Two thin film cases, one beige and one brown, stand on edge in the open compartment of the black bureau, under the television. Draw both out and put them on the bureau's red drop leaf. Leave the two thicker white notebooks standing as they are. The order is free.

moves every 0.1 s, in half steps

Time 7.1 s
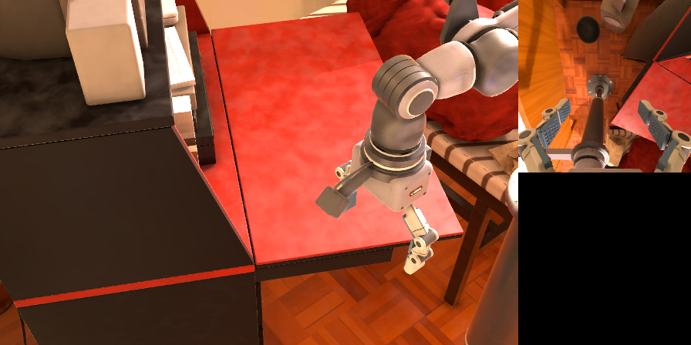C548 R531668366500600499440501580106

R500500500500500500460
R492500509499502504460
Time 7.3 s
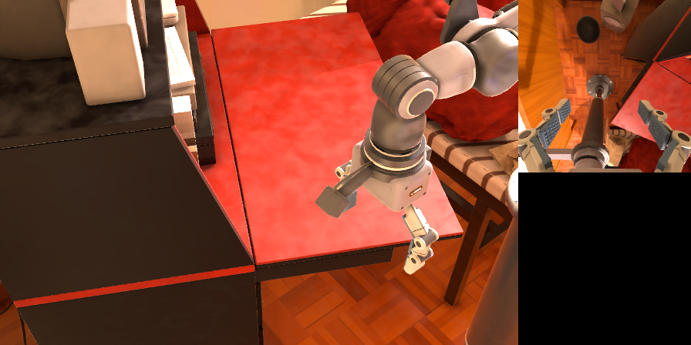C548 R531668366500600499440501580106

R477500525496506510460
R460500542491510516460
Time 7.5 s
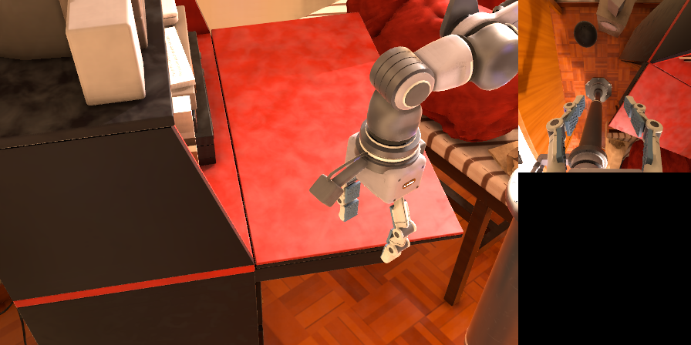C548 R528668369495600497443499582058

R447500557489514522460
R440500564490516526465
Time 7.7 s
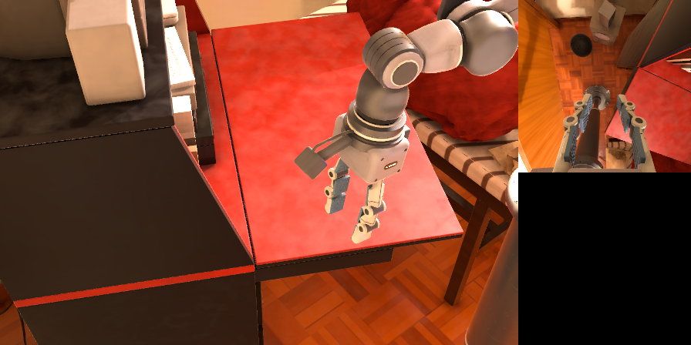C548 R521668376486599493448498585033

R436502569490516529500
R435502570488518529500
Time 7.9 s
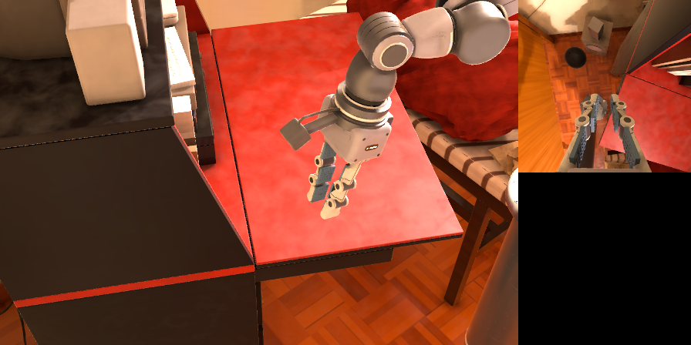C548 R514668384475596490454497589020

R435500570488518529500
R435498570490516529500
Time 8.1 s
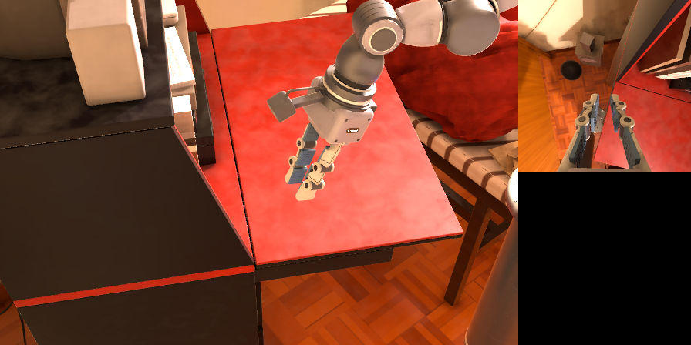C548 R509668390466593488459497591020

R435498570490516529500
R435500570489518528500
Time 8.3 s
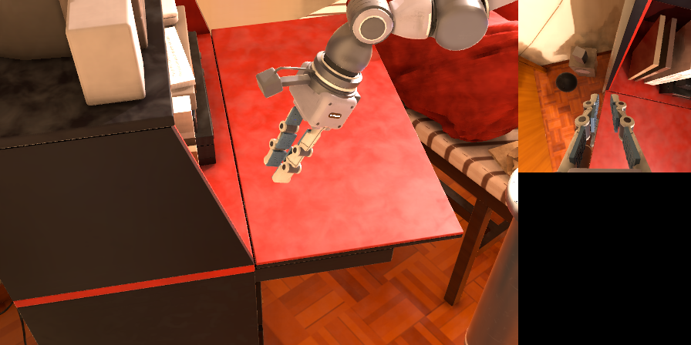C548 R500668400453587487467496594020

R435500570488518529500
R437500567489518528500
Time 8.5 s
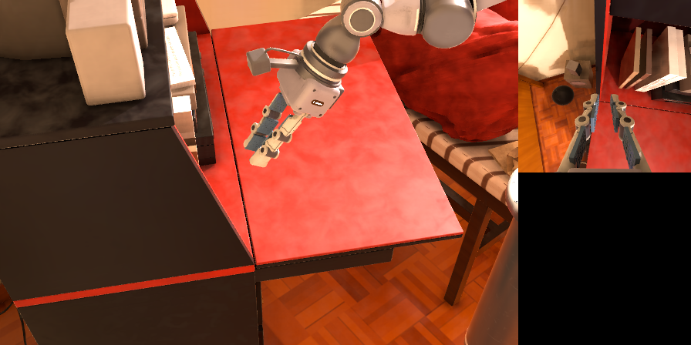C548 R495668406446583486472497596020

R440500564490516526500
R449500554491514522500
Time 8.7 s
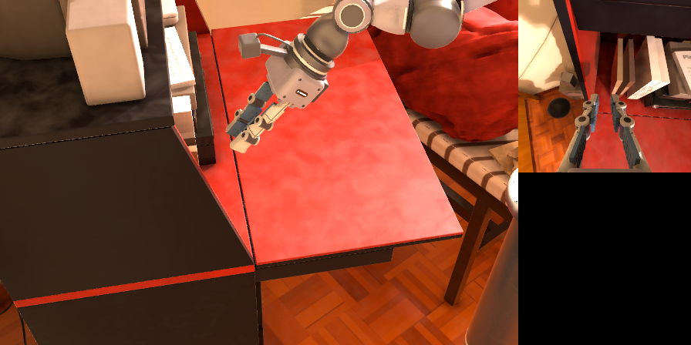C548 R486668415435575487479499598020

R465500539494510516500
R481500521498506509500
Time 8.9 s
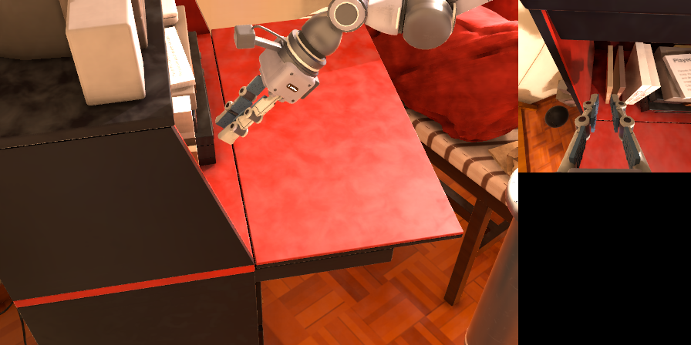C548 R483668419431571488483500598020

R493500507
hold
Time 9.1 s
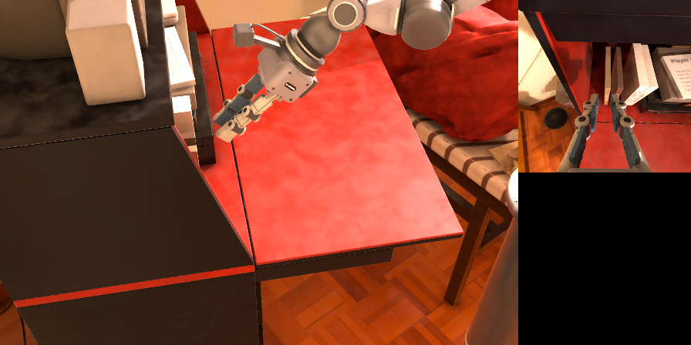C548 R483668419431571488483500599020

hold
R486514501499498501500
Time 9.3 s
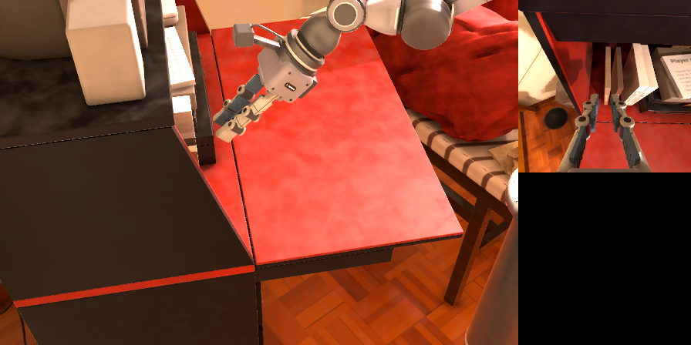C548 R483668419430571488483500599020

R473528503
R470530503
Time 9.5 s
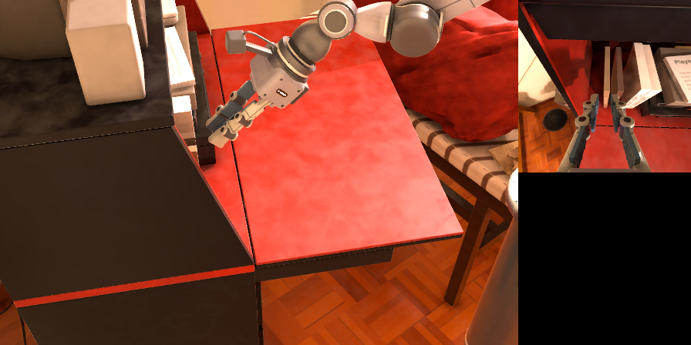C548 R479672419430570487482500598020

R476526500
R480522498
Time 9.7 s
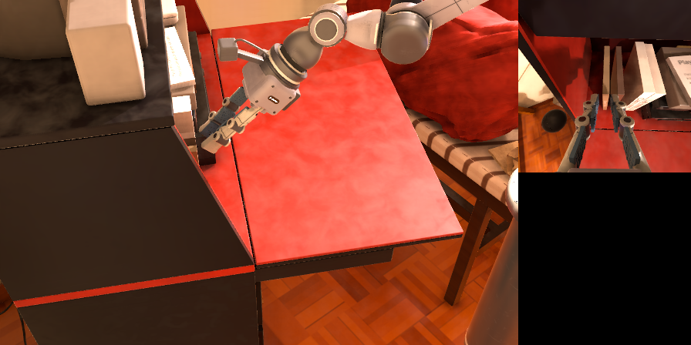C548 R477674419430570487482500598020

R483518498
R484516497
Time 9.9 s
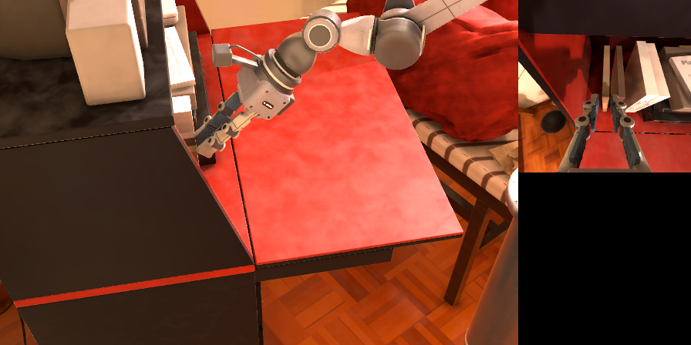C548 R475676419430570487482500598020

R484518497
R484516497
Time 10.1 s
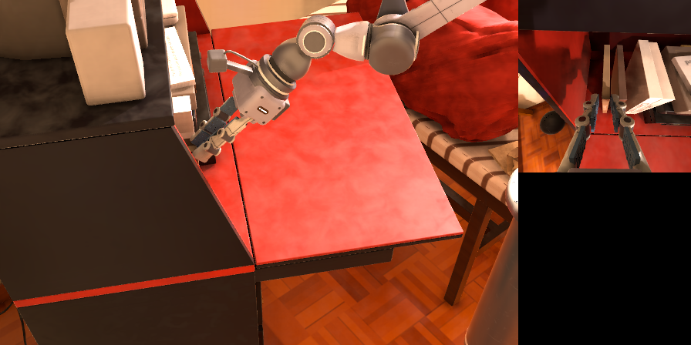C548 R473678419430570487482500598020

R486512498
R493508499
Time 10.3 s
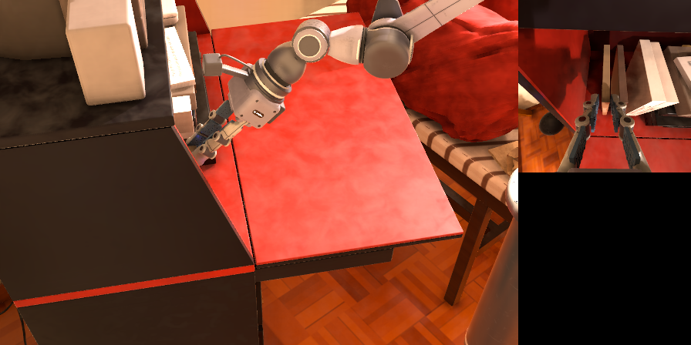C548 R471680419430570487482500598020

hold
hold
R500500500500500500480
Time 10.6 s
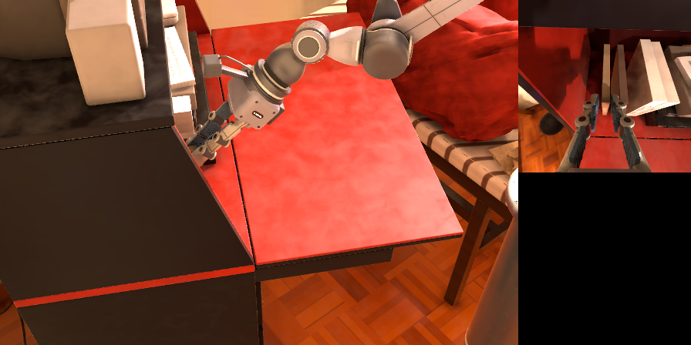C548 R471680419430570487482500598020

hold
hold
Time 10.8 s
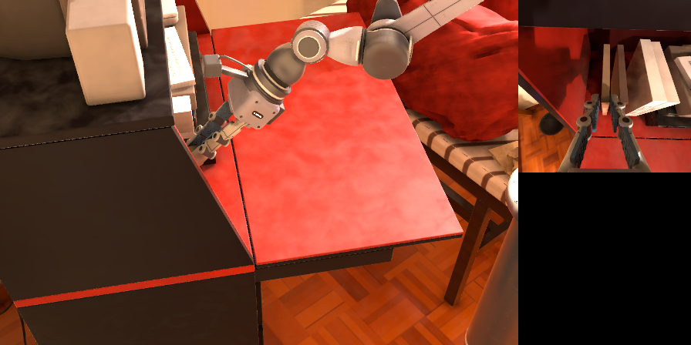C548 R471680419430570487482500598014

hold
hold
hold
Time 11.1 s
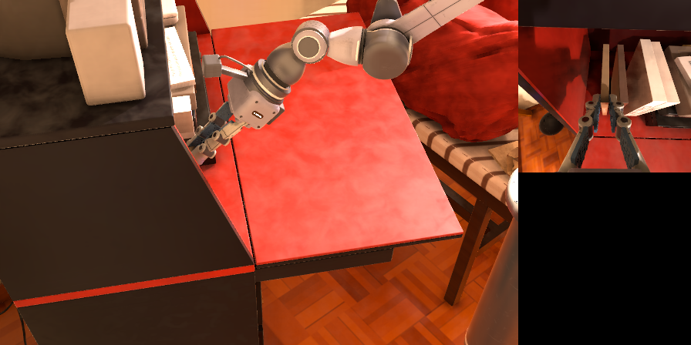C548 R471680419430570487482500598013

R513488501500502500500
R531478501501504499500
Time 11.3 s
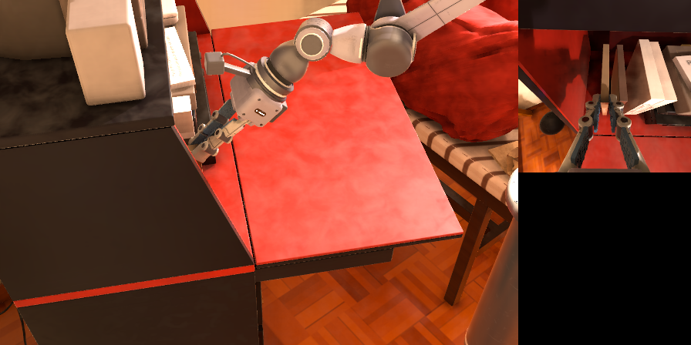C548 R472679419430571488483500599013

R555482495503512500500
R575490491501518501500
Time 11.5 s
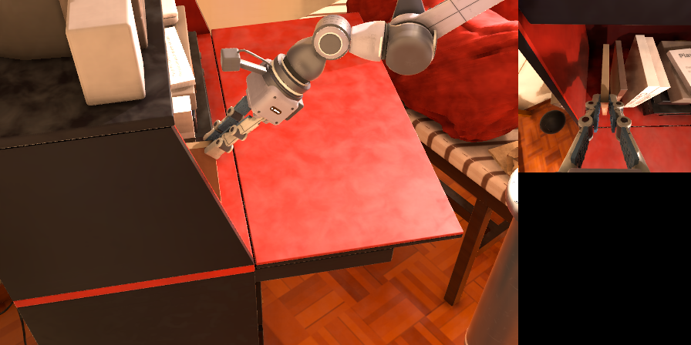C548 R481676418430571493489499599013

R589494491499522501500
R593496489499524501500
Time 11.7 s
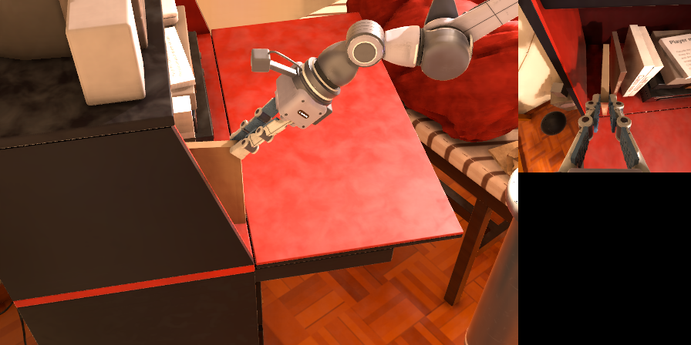C548 R491676417429571499498500600013

R594496490500526500500
R592496493500526500500
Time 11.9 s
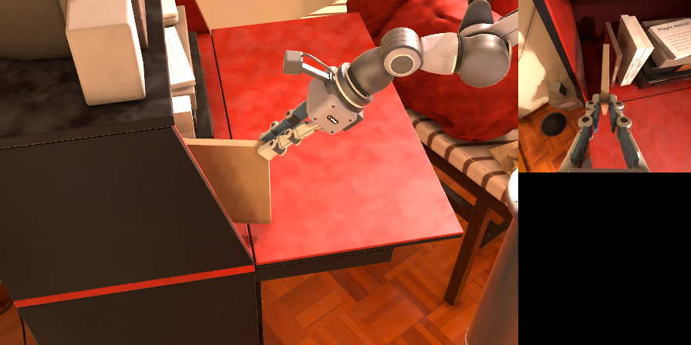C548 R501675416430571506508499600013

R584498511500528500500
R573500533499532501500
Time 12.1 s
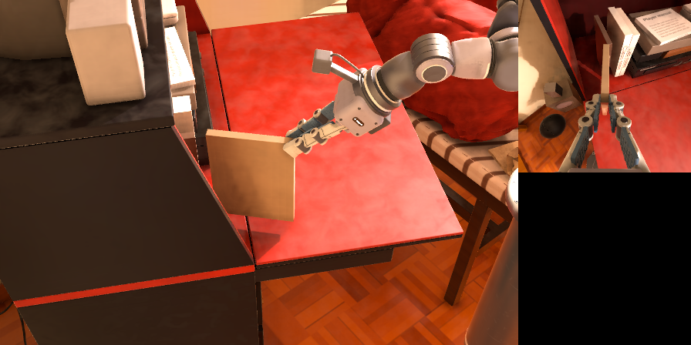C548 R510675417431571514519499598013

R550500555499536501500
R534500573500538500500
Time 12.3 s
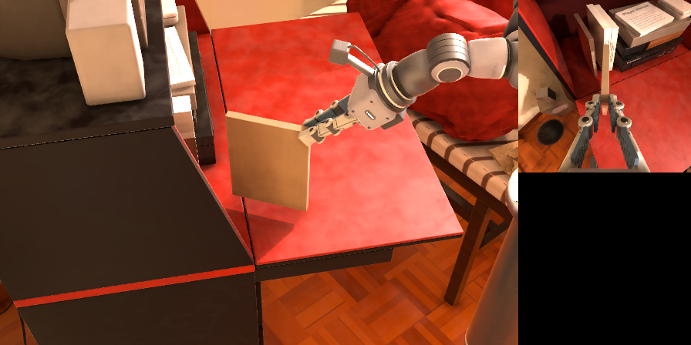C548 R515676424433571523533500594013

R526500582500538500500
R525502584500538500500
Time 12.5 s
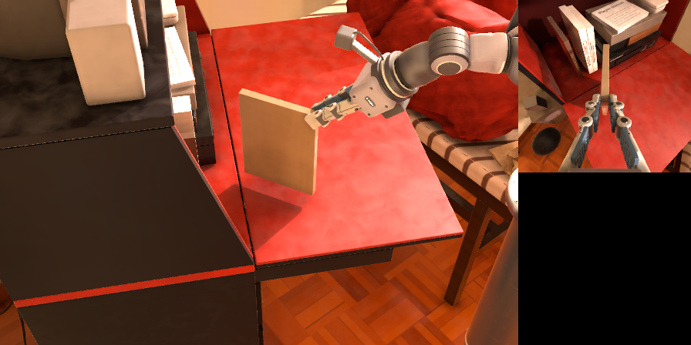C548 R518676433437571532546500589013

R526502582501538499500
R526502582501538501500
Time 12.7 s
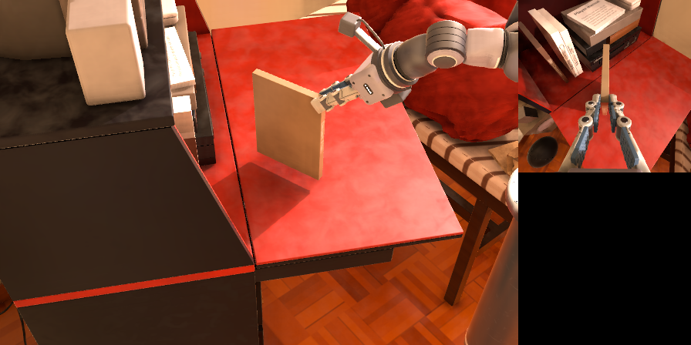C548 R521676440441571539555500583013

R524502581501536501500
R523502574500534500500
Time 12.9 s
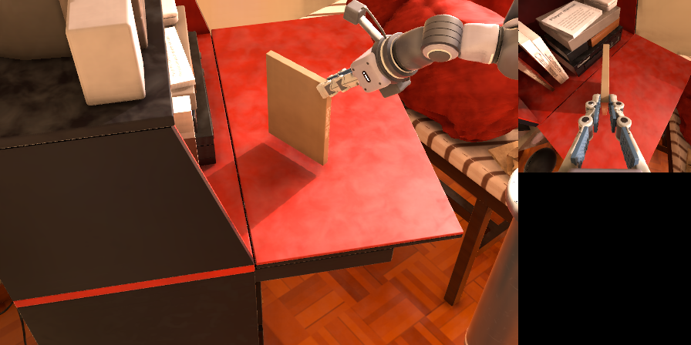C548 R524676451449571549569500573013

R519500557501526499500
R514500539501518499500
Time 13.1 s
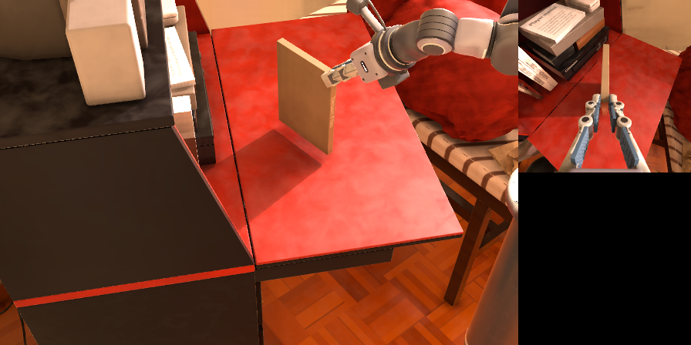C548 R526676455453571552574500567013

R507500519
R500500506
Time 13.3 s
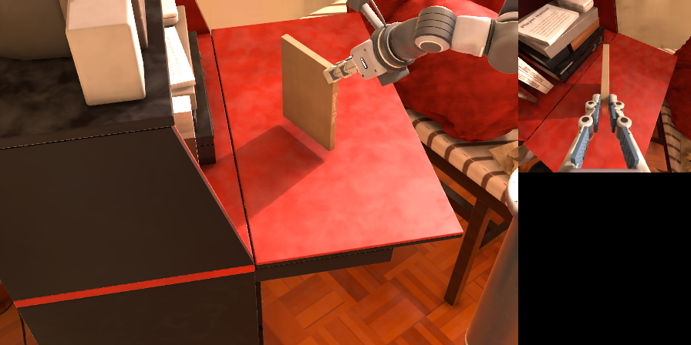C548 R527676458455571554576500565013

hold
hold
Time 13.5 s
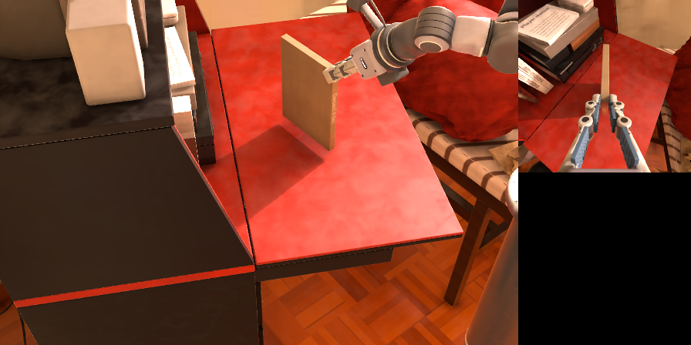C548 R527676458455571554576500565013

R500508500501500501500
R500518500
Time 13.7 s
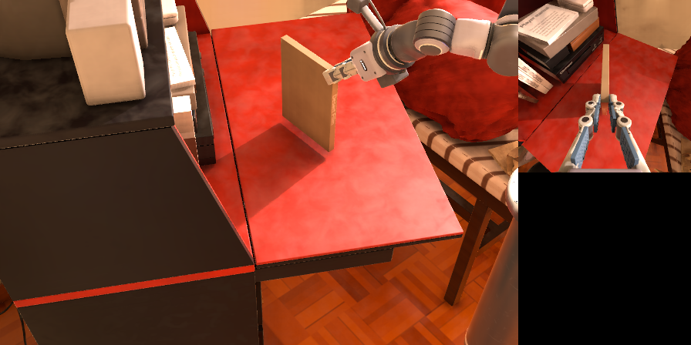C548 R527678458454570554576500564013

R500516500
R500512500499500501514
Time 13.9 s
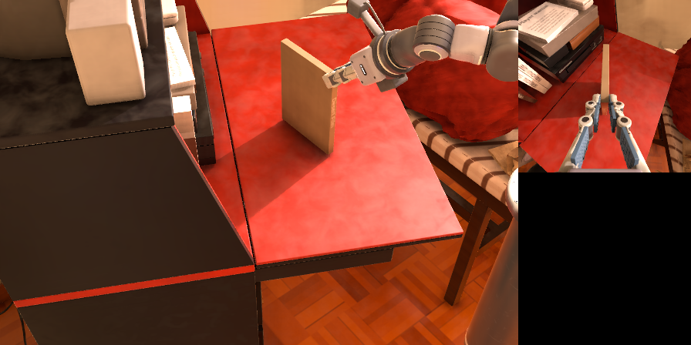C548 R527679458454570555576500565013

R500506500499502501512
hold
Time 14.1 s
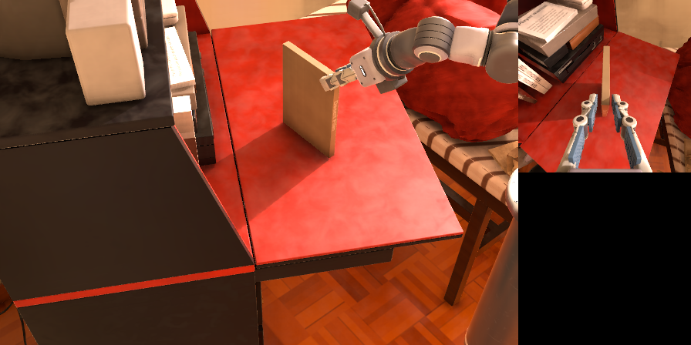C548 R527680458454570554577501564026

hold
hold
hold
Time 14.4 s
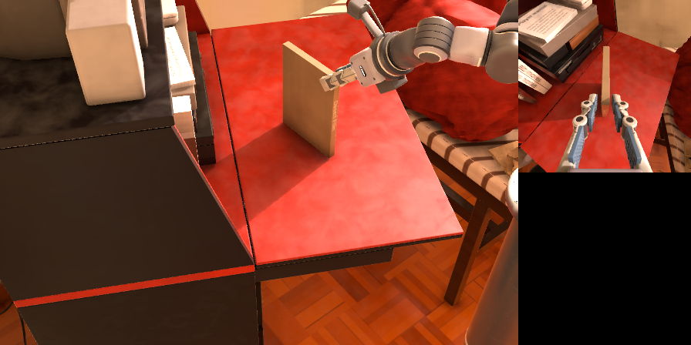C548 R527680458454570555577500564026

R512484487
R522466472501498499500
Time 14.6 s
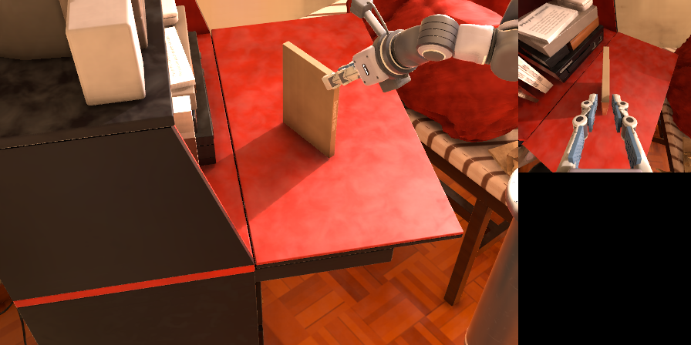C548 R529677456454570554577500564026

R529456464
R525454463499496499500
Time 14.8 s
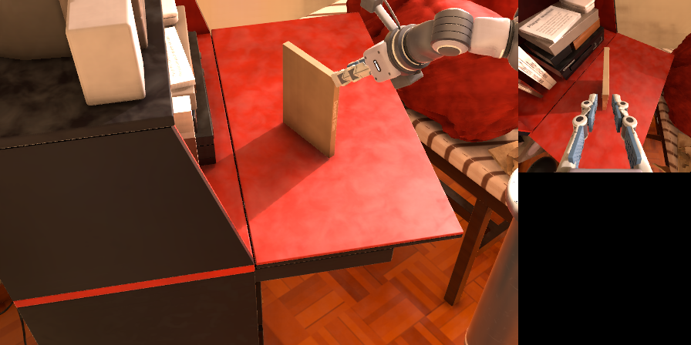C548 R531674453455570554576500564026

R498464463499484499500
R470476465500474500500
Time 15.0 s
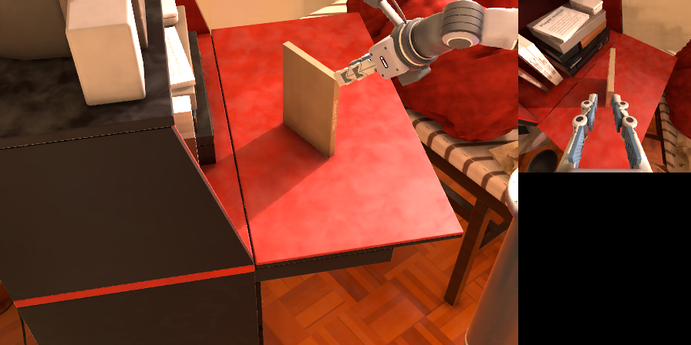C548 R531669449452571551573500568026

R449488468501468501500
R437498471500464500500
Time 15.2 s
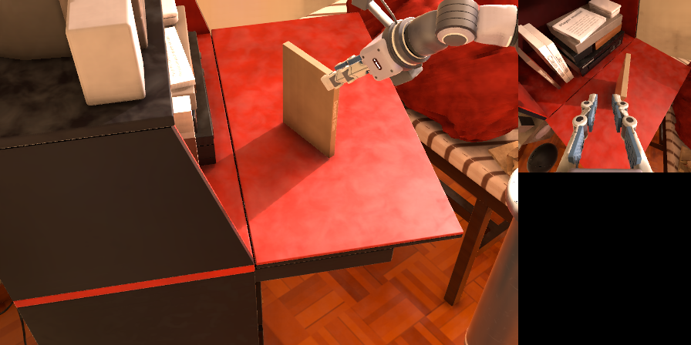C548 R526668445446571546564499577026

R432500474500462500500
R432502474500462500500
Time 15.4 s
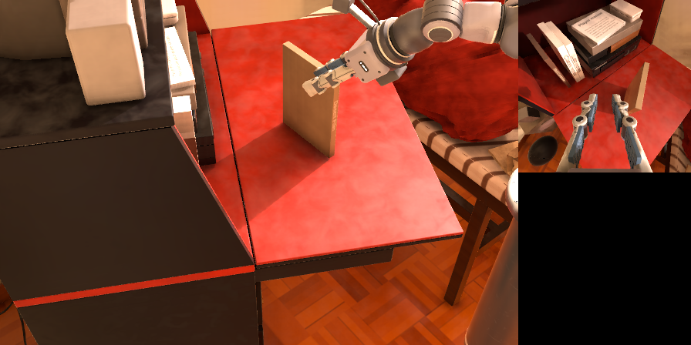C548 R516668442439571535549499587026

R433502475500462500500
R433500475499460501500
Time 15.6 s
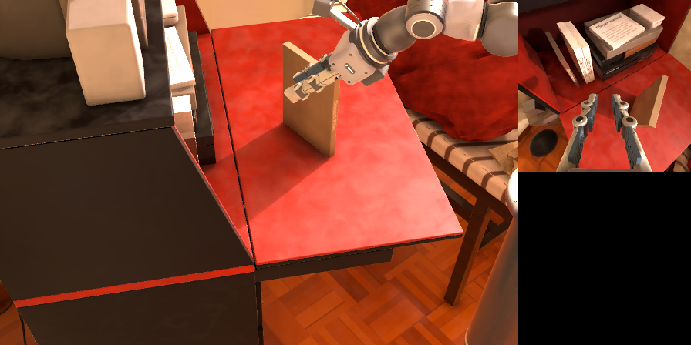C548 R509668439434571526536499593026

R435502474499460499500
R435502474500462500500
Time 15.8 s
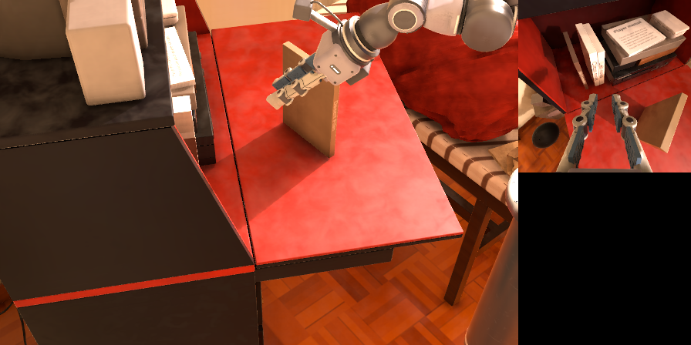C548 R501668436431571516522499598026

R433500473500462500500
R435500474500462500500
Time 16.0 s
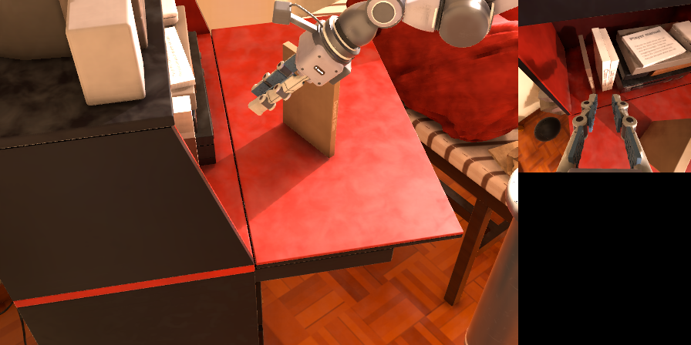C548 R496668434430571508511499599026

R438502474500464500500
R443502476500466500500
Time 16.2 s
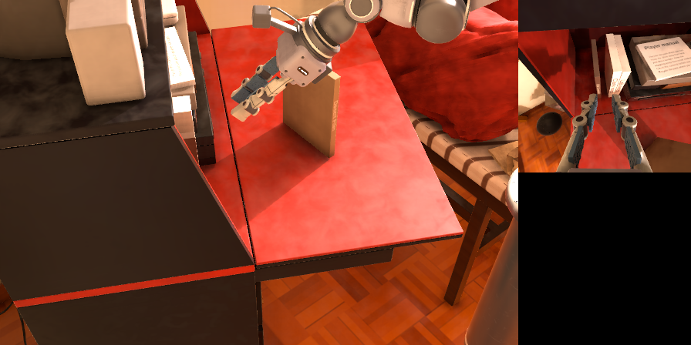C548 R487668431430571496494499600026

R455500481500472500500
R470500489500482500500
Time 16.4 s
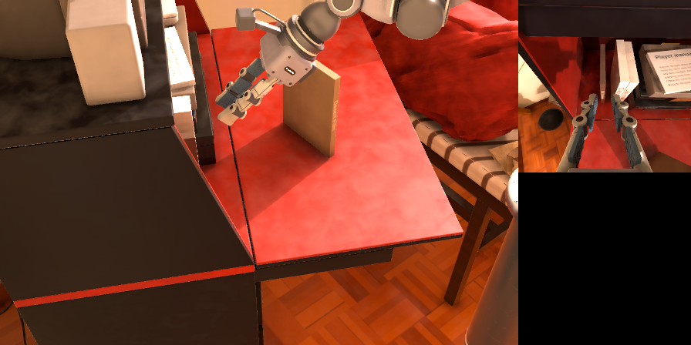C548 R483668429430571490485499599026

R484500494500490500500
hold
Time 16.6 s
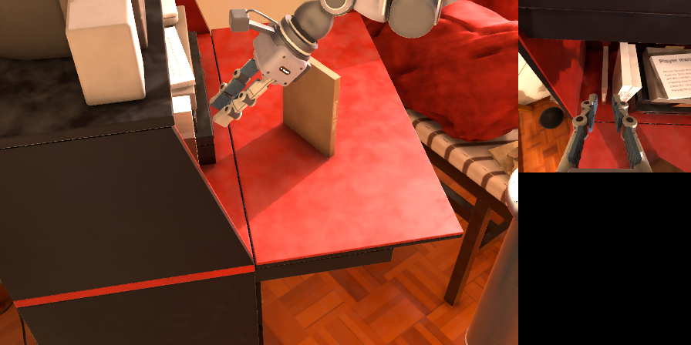C548 R481668428431571488482499598026

hold
hold
R489516498497502500500
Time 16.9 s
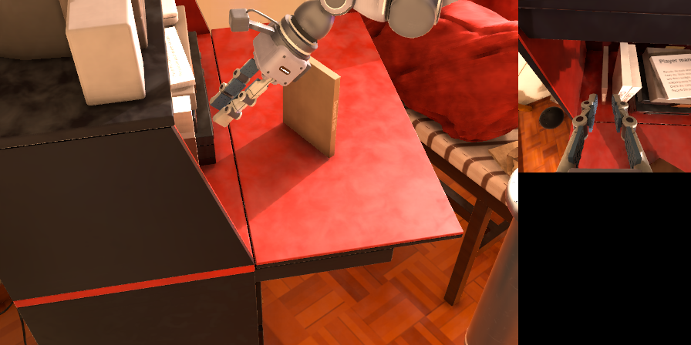C548 R481668428431571488482499598026

R474528496
R470530495500502500500
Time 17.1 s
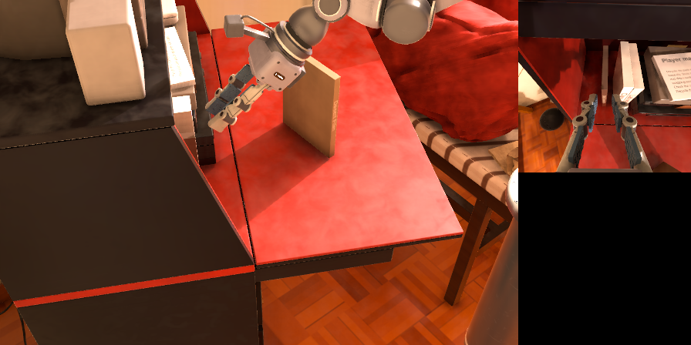C548 R478672428430571487483500598026

R473528494500502500500
R476526494
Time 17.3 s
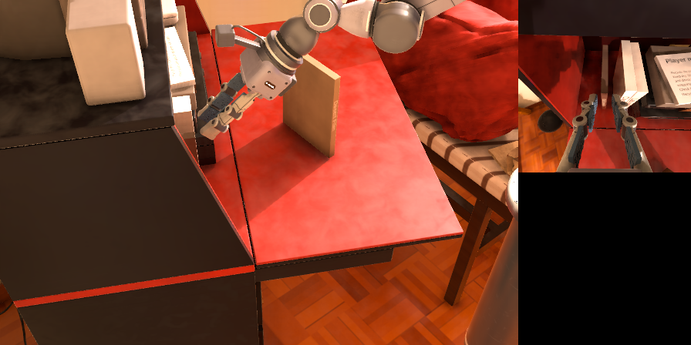C548 R475675428430571488484500599026

R476526494
R477524496
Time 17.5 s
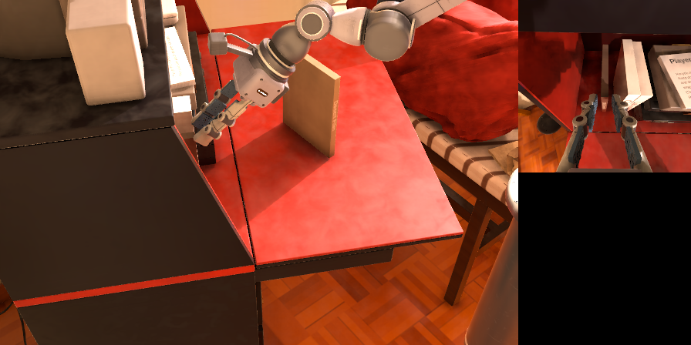C548 R473678427430571488484500599026

R479522497
R481518497
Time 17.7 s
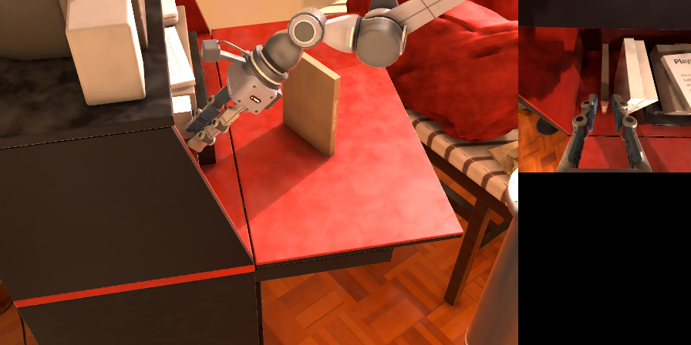C548 R470680427430571488484501599026

R486514498
R493508499
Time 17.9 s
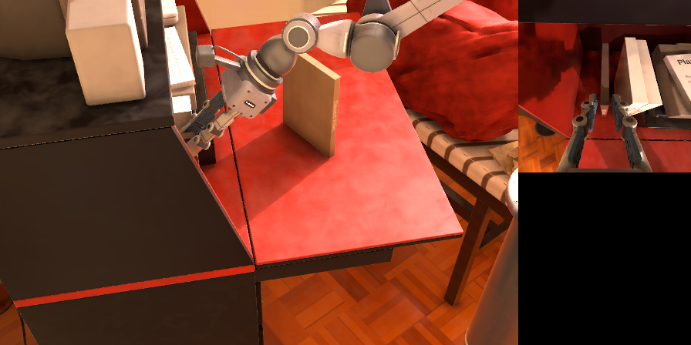C548 R468682426430571488484501599026

hold
hold
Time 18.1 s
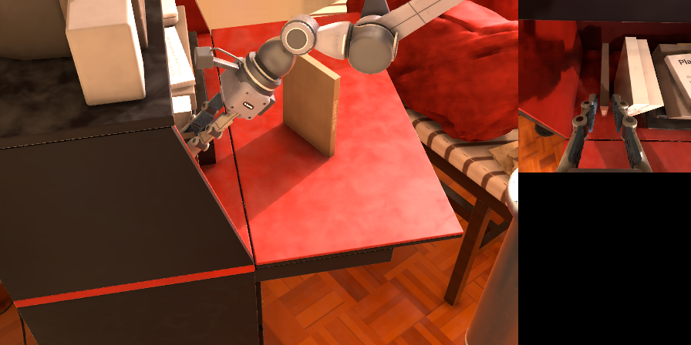C548 R468682426430571488484500599026

R500500500500500500475
hold
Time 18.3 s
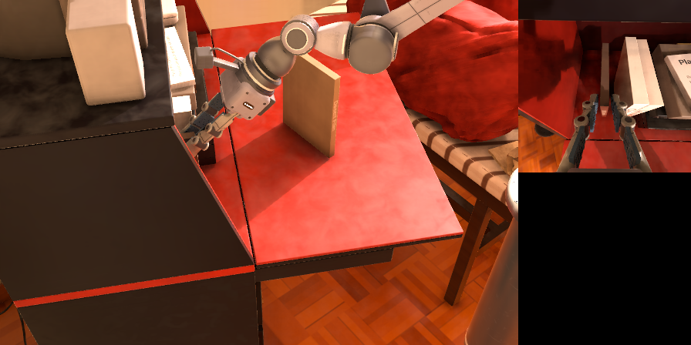C548 R468682426430571488484500599022

hold
hold
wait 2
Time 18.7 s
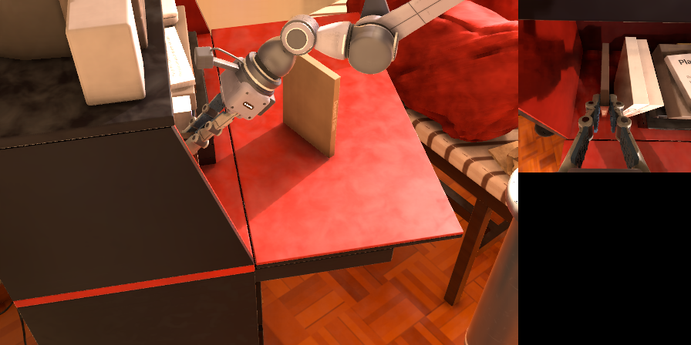C548 R468682426430571488484500599013

R514488499500502500500
R531478501500504500500
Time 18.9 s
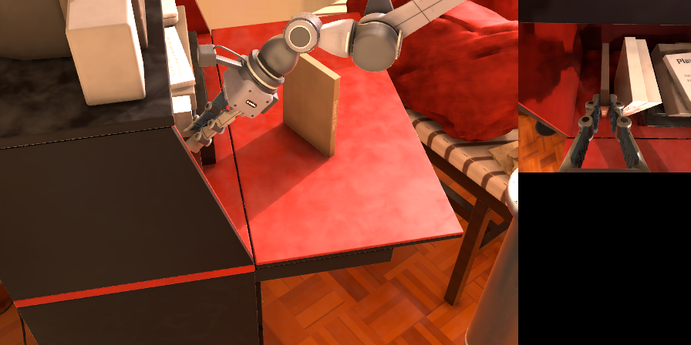C548 R469681426430571488484500599013

R554482497500510500500
R575490491501518501500
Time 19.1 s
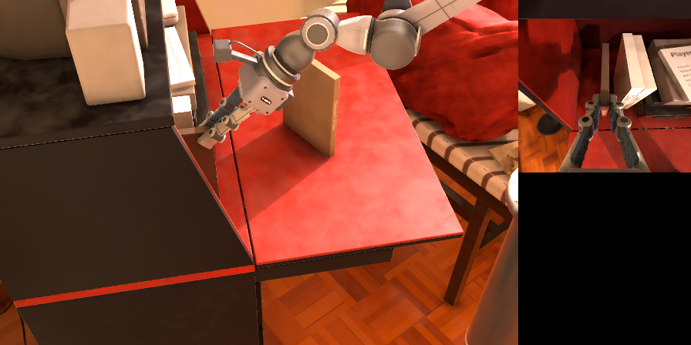C548 R477679426430571492489500599013

R587494489501524501500
R593496489500524500500
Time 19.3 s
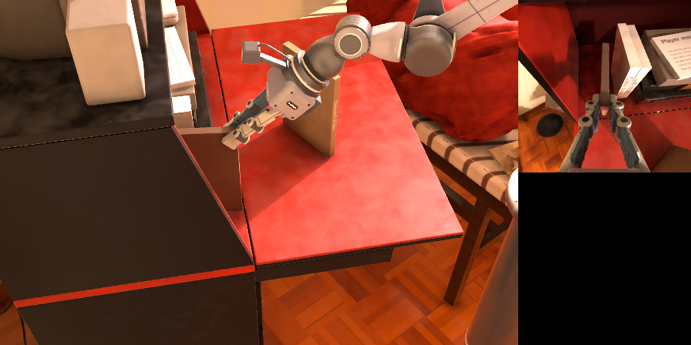C548 R487678424429571500499500600013

R594496488500524500500
R593496489500526500500
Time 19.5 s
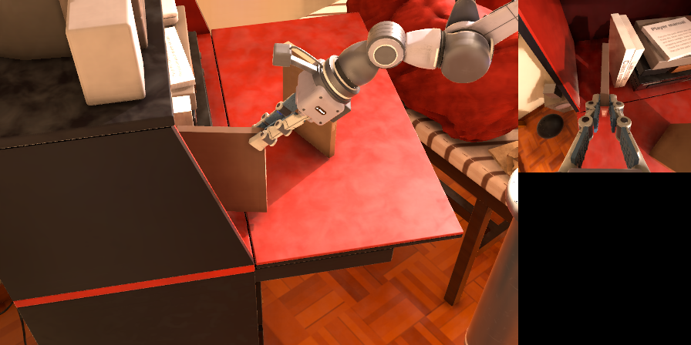C548 R498678423430571507509499600013

R583498491499530501500
R572498494499532501500
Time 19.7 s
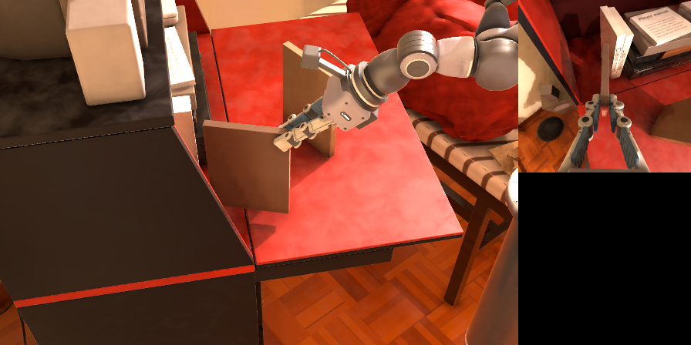C548 R507678422431570515521500598013

R554500500500534500500
R540502503500536500500
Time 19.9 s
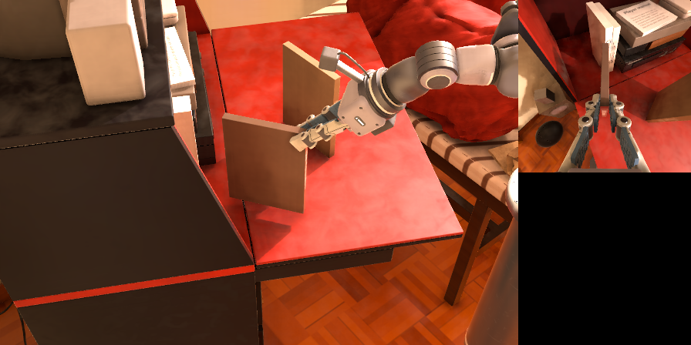C548 R513678422434571524533499594013

R530500505499538501500
R527500506499538501500
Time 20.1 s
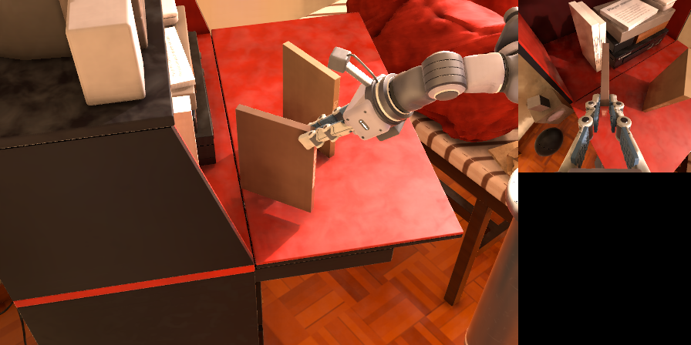C548 R516678422437571533547500588013

R527502506500538500500
R530502505500536500500
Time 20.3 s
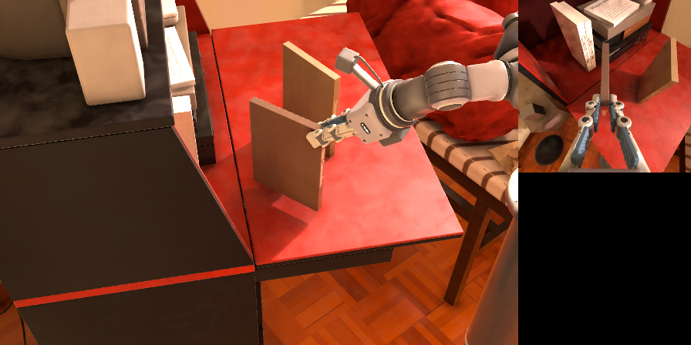C548 R518678423442571540556499583013

R529502504499534501500
R526502504499532501500
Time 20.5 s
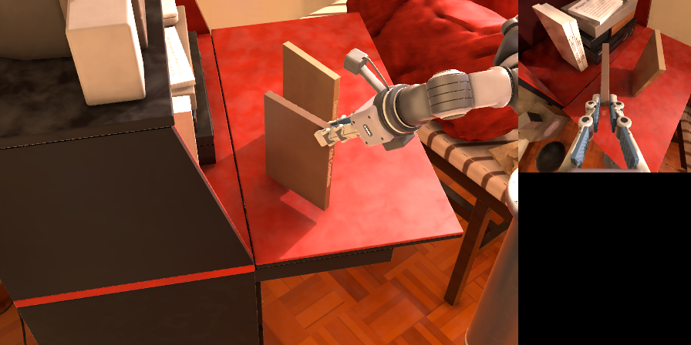C548 R522678423448570549569500573013

R520500505500526500500
R513500504500518500500
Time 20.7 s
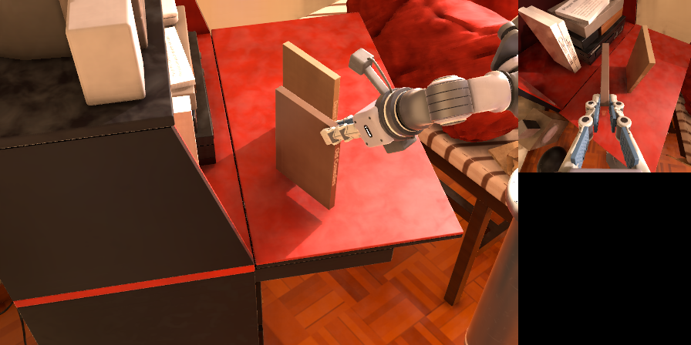C548 R524678424453571553575500566013

R507502501500510500500
hold
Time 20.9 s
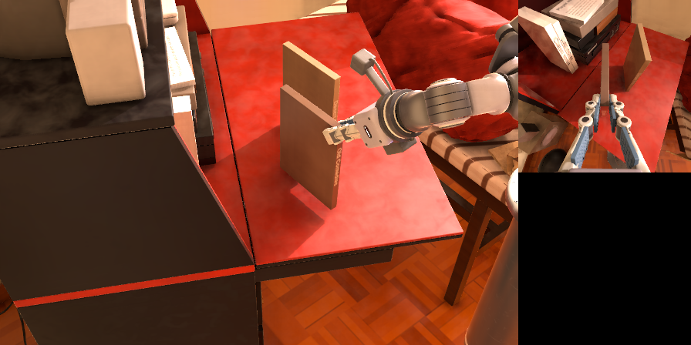C548 R525679424455571554577500564013

hold
hold
R500508500
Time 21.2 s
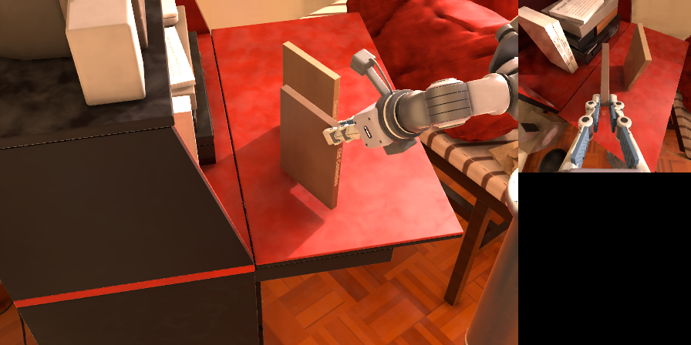C548 R525679424455571554577500564013

R499518501500498500500
R499516501
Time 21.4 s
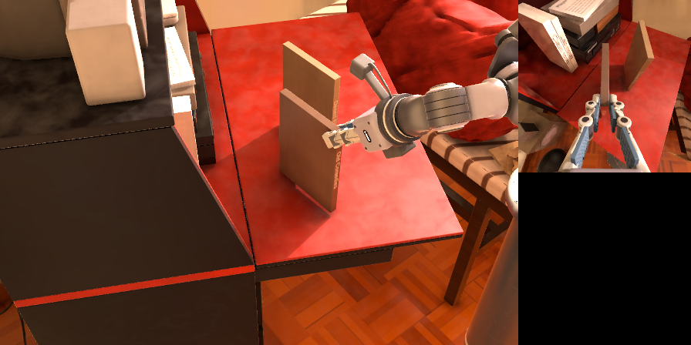C548 R525681424454571554576500564013

R500510500
R500506500
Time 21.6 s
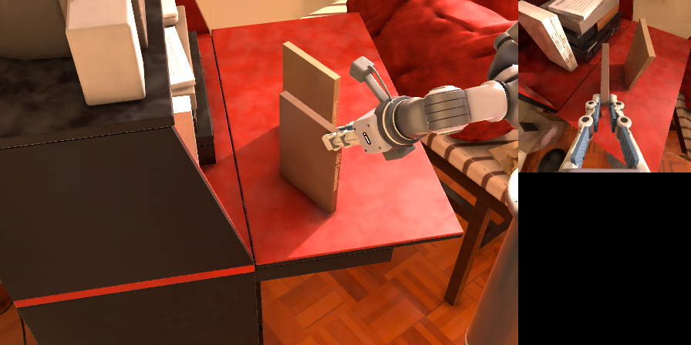C548 R525682424454571554576500565013

hold
hold
hold
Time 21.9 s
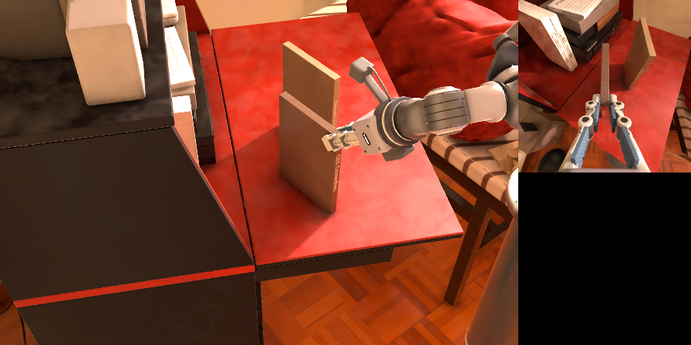C548 R525682424454571554576500565013

R500500500500500500514
R500500500500500500512
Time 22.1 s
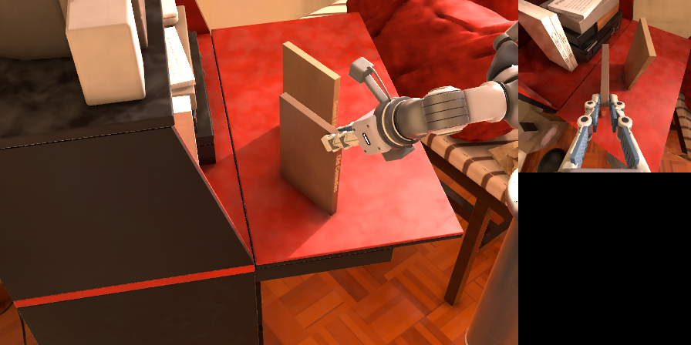C548 R525682424454571554576500565023

hold
hold
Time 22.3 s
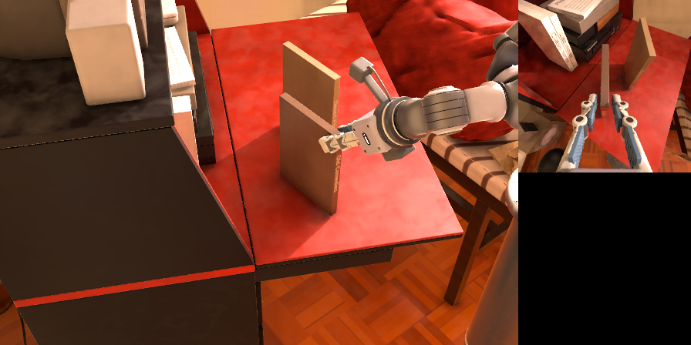C548 R525682424454571554576500565025

R507492493500500500540
R516478482500500500540
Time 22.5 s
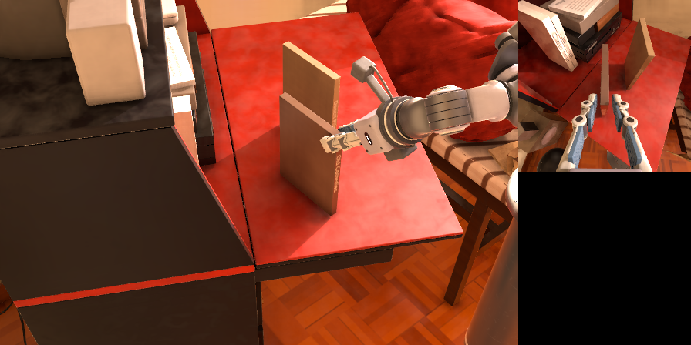C548 R526681423455571554576500565033

R523466475500500500540
R527458470500500500540
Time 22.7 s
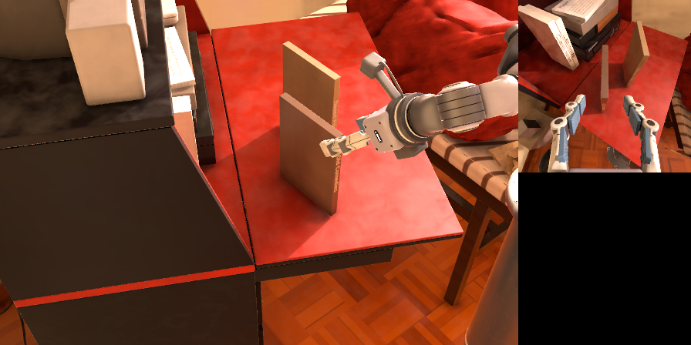C548 R529677420455571554576500565072

R526454467500500500540
R525452469
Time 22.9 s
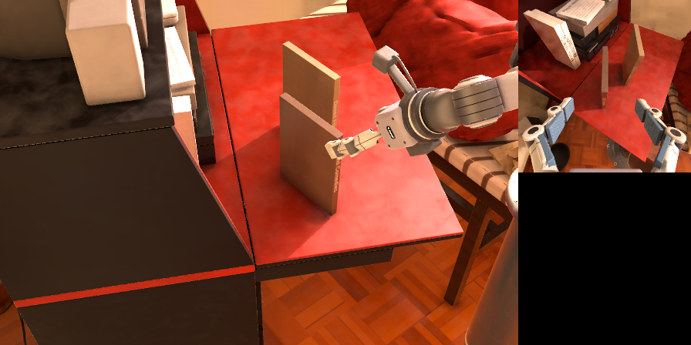C548 R532671416455571554576500565105

R521444476
R513434485
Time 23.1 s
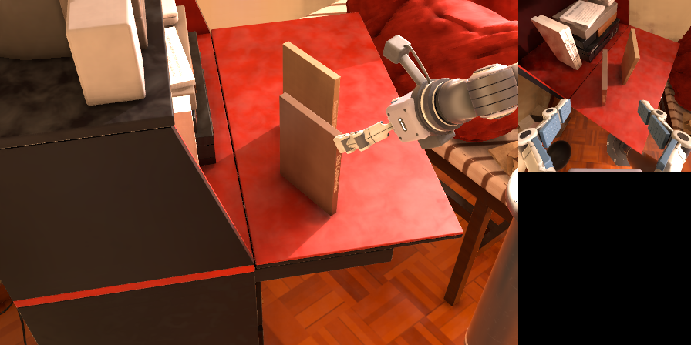C548 R534665414455571554576500565106

R508438491
R503450497
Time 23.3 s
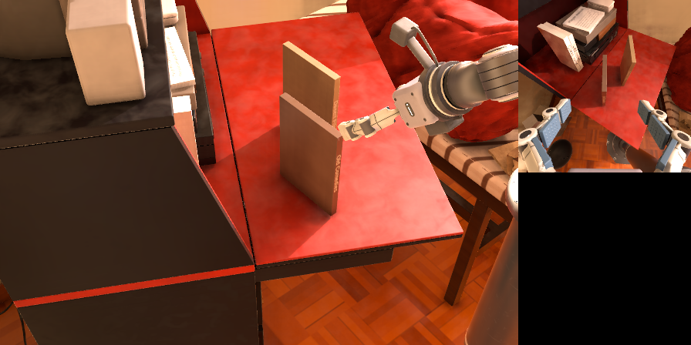C548 R534658413455571554576500565106

R500468500
hold
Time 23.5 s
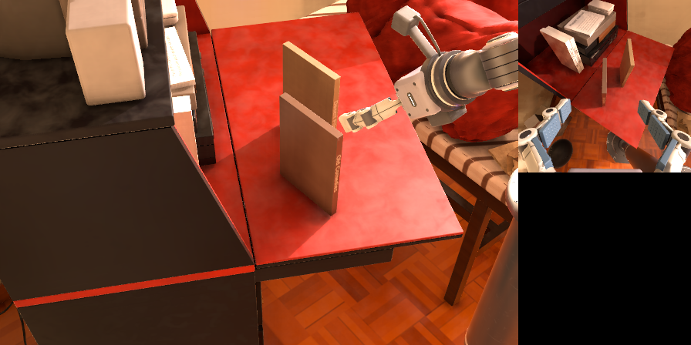C548 R534655413455571554576500565106

hold
hold
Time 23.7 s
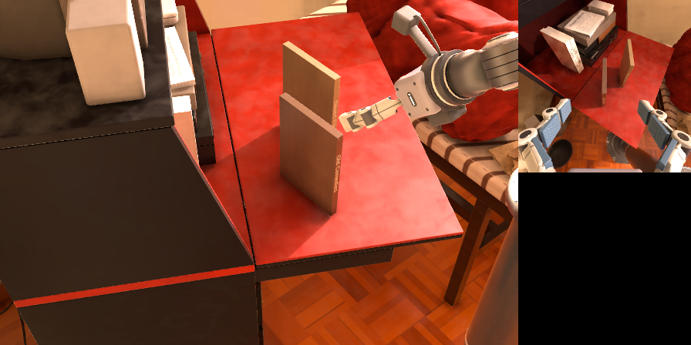C548 R534655413455571554576500565106

hold
hold
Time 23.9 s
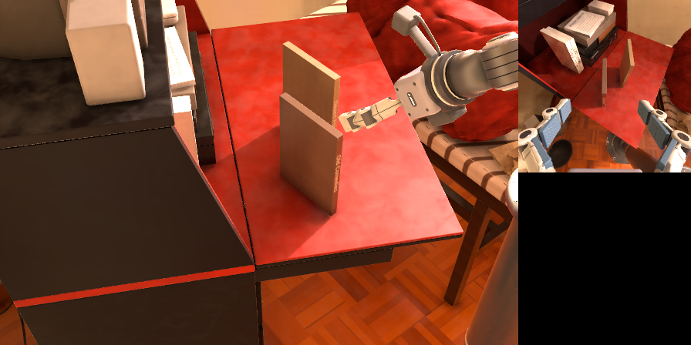C548 R534656413455571554576500565106

hold
hold
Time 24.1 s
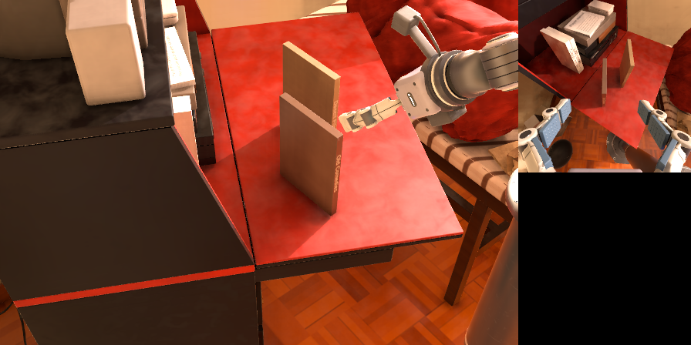C548 R534656413455571554576500565106

hold
hold
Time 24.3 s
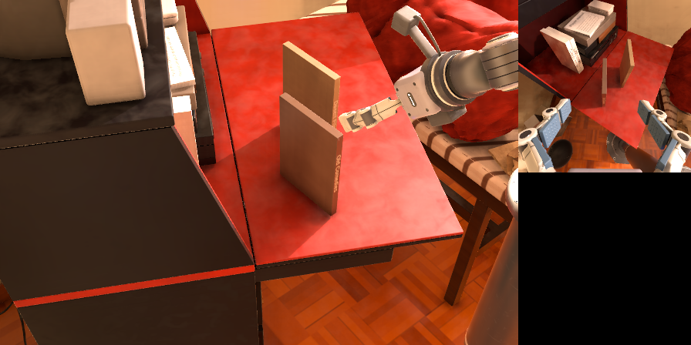C548 R534656413455571554576500565106

done
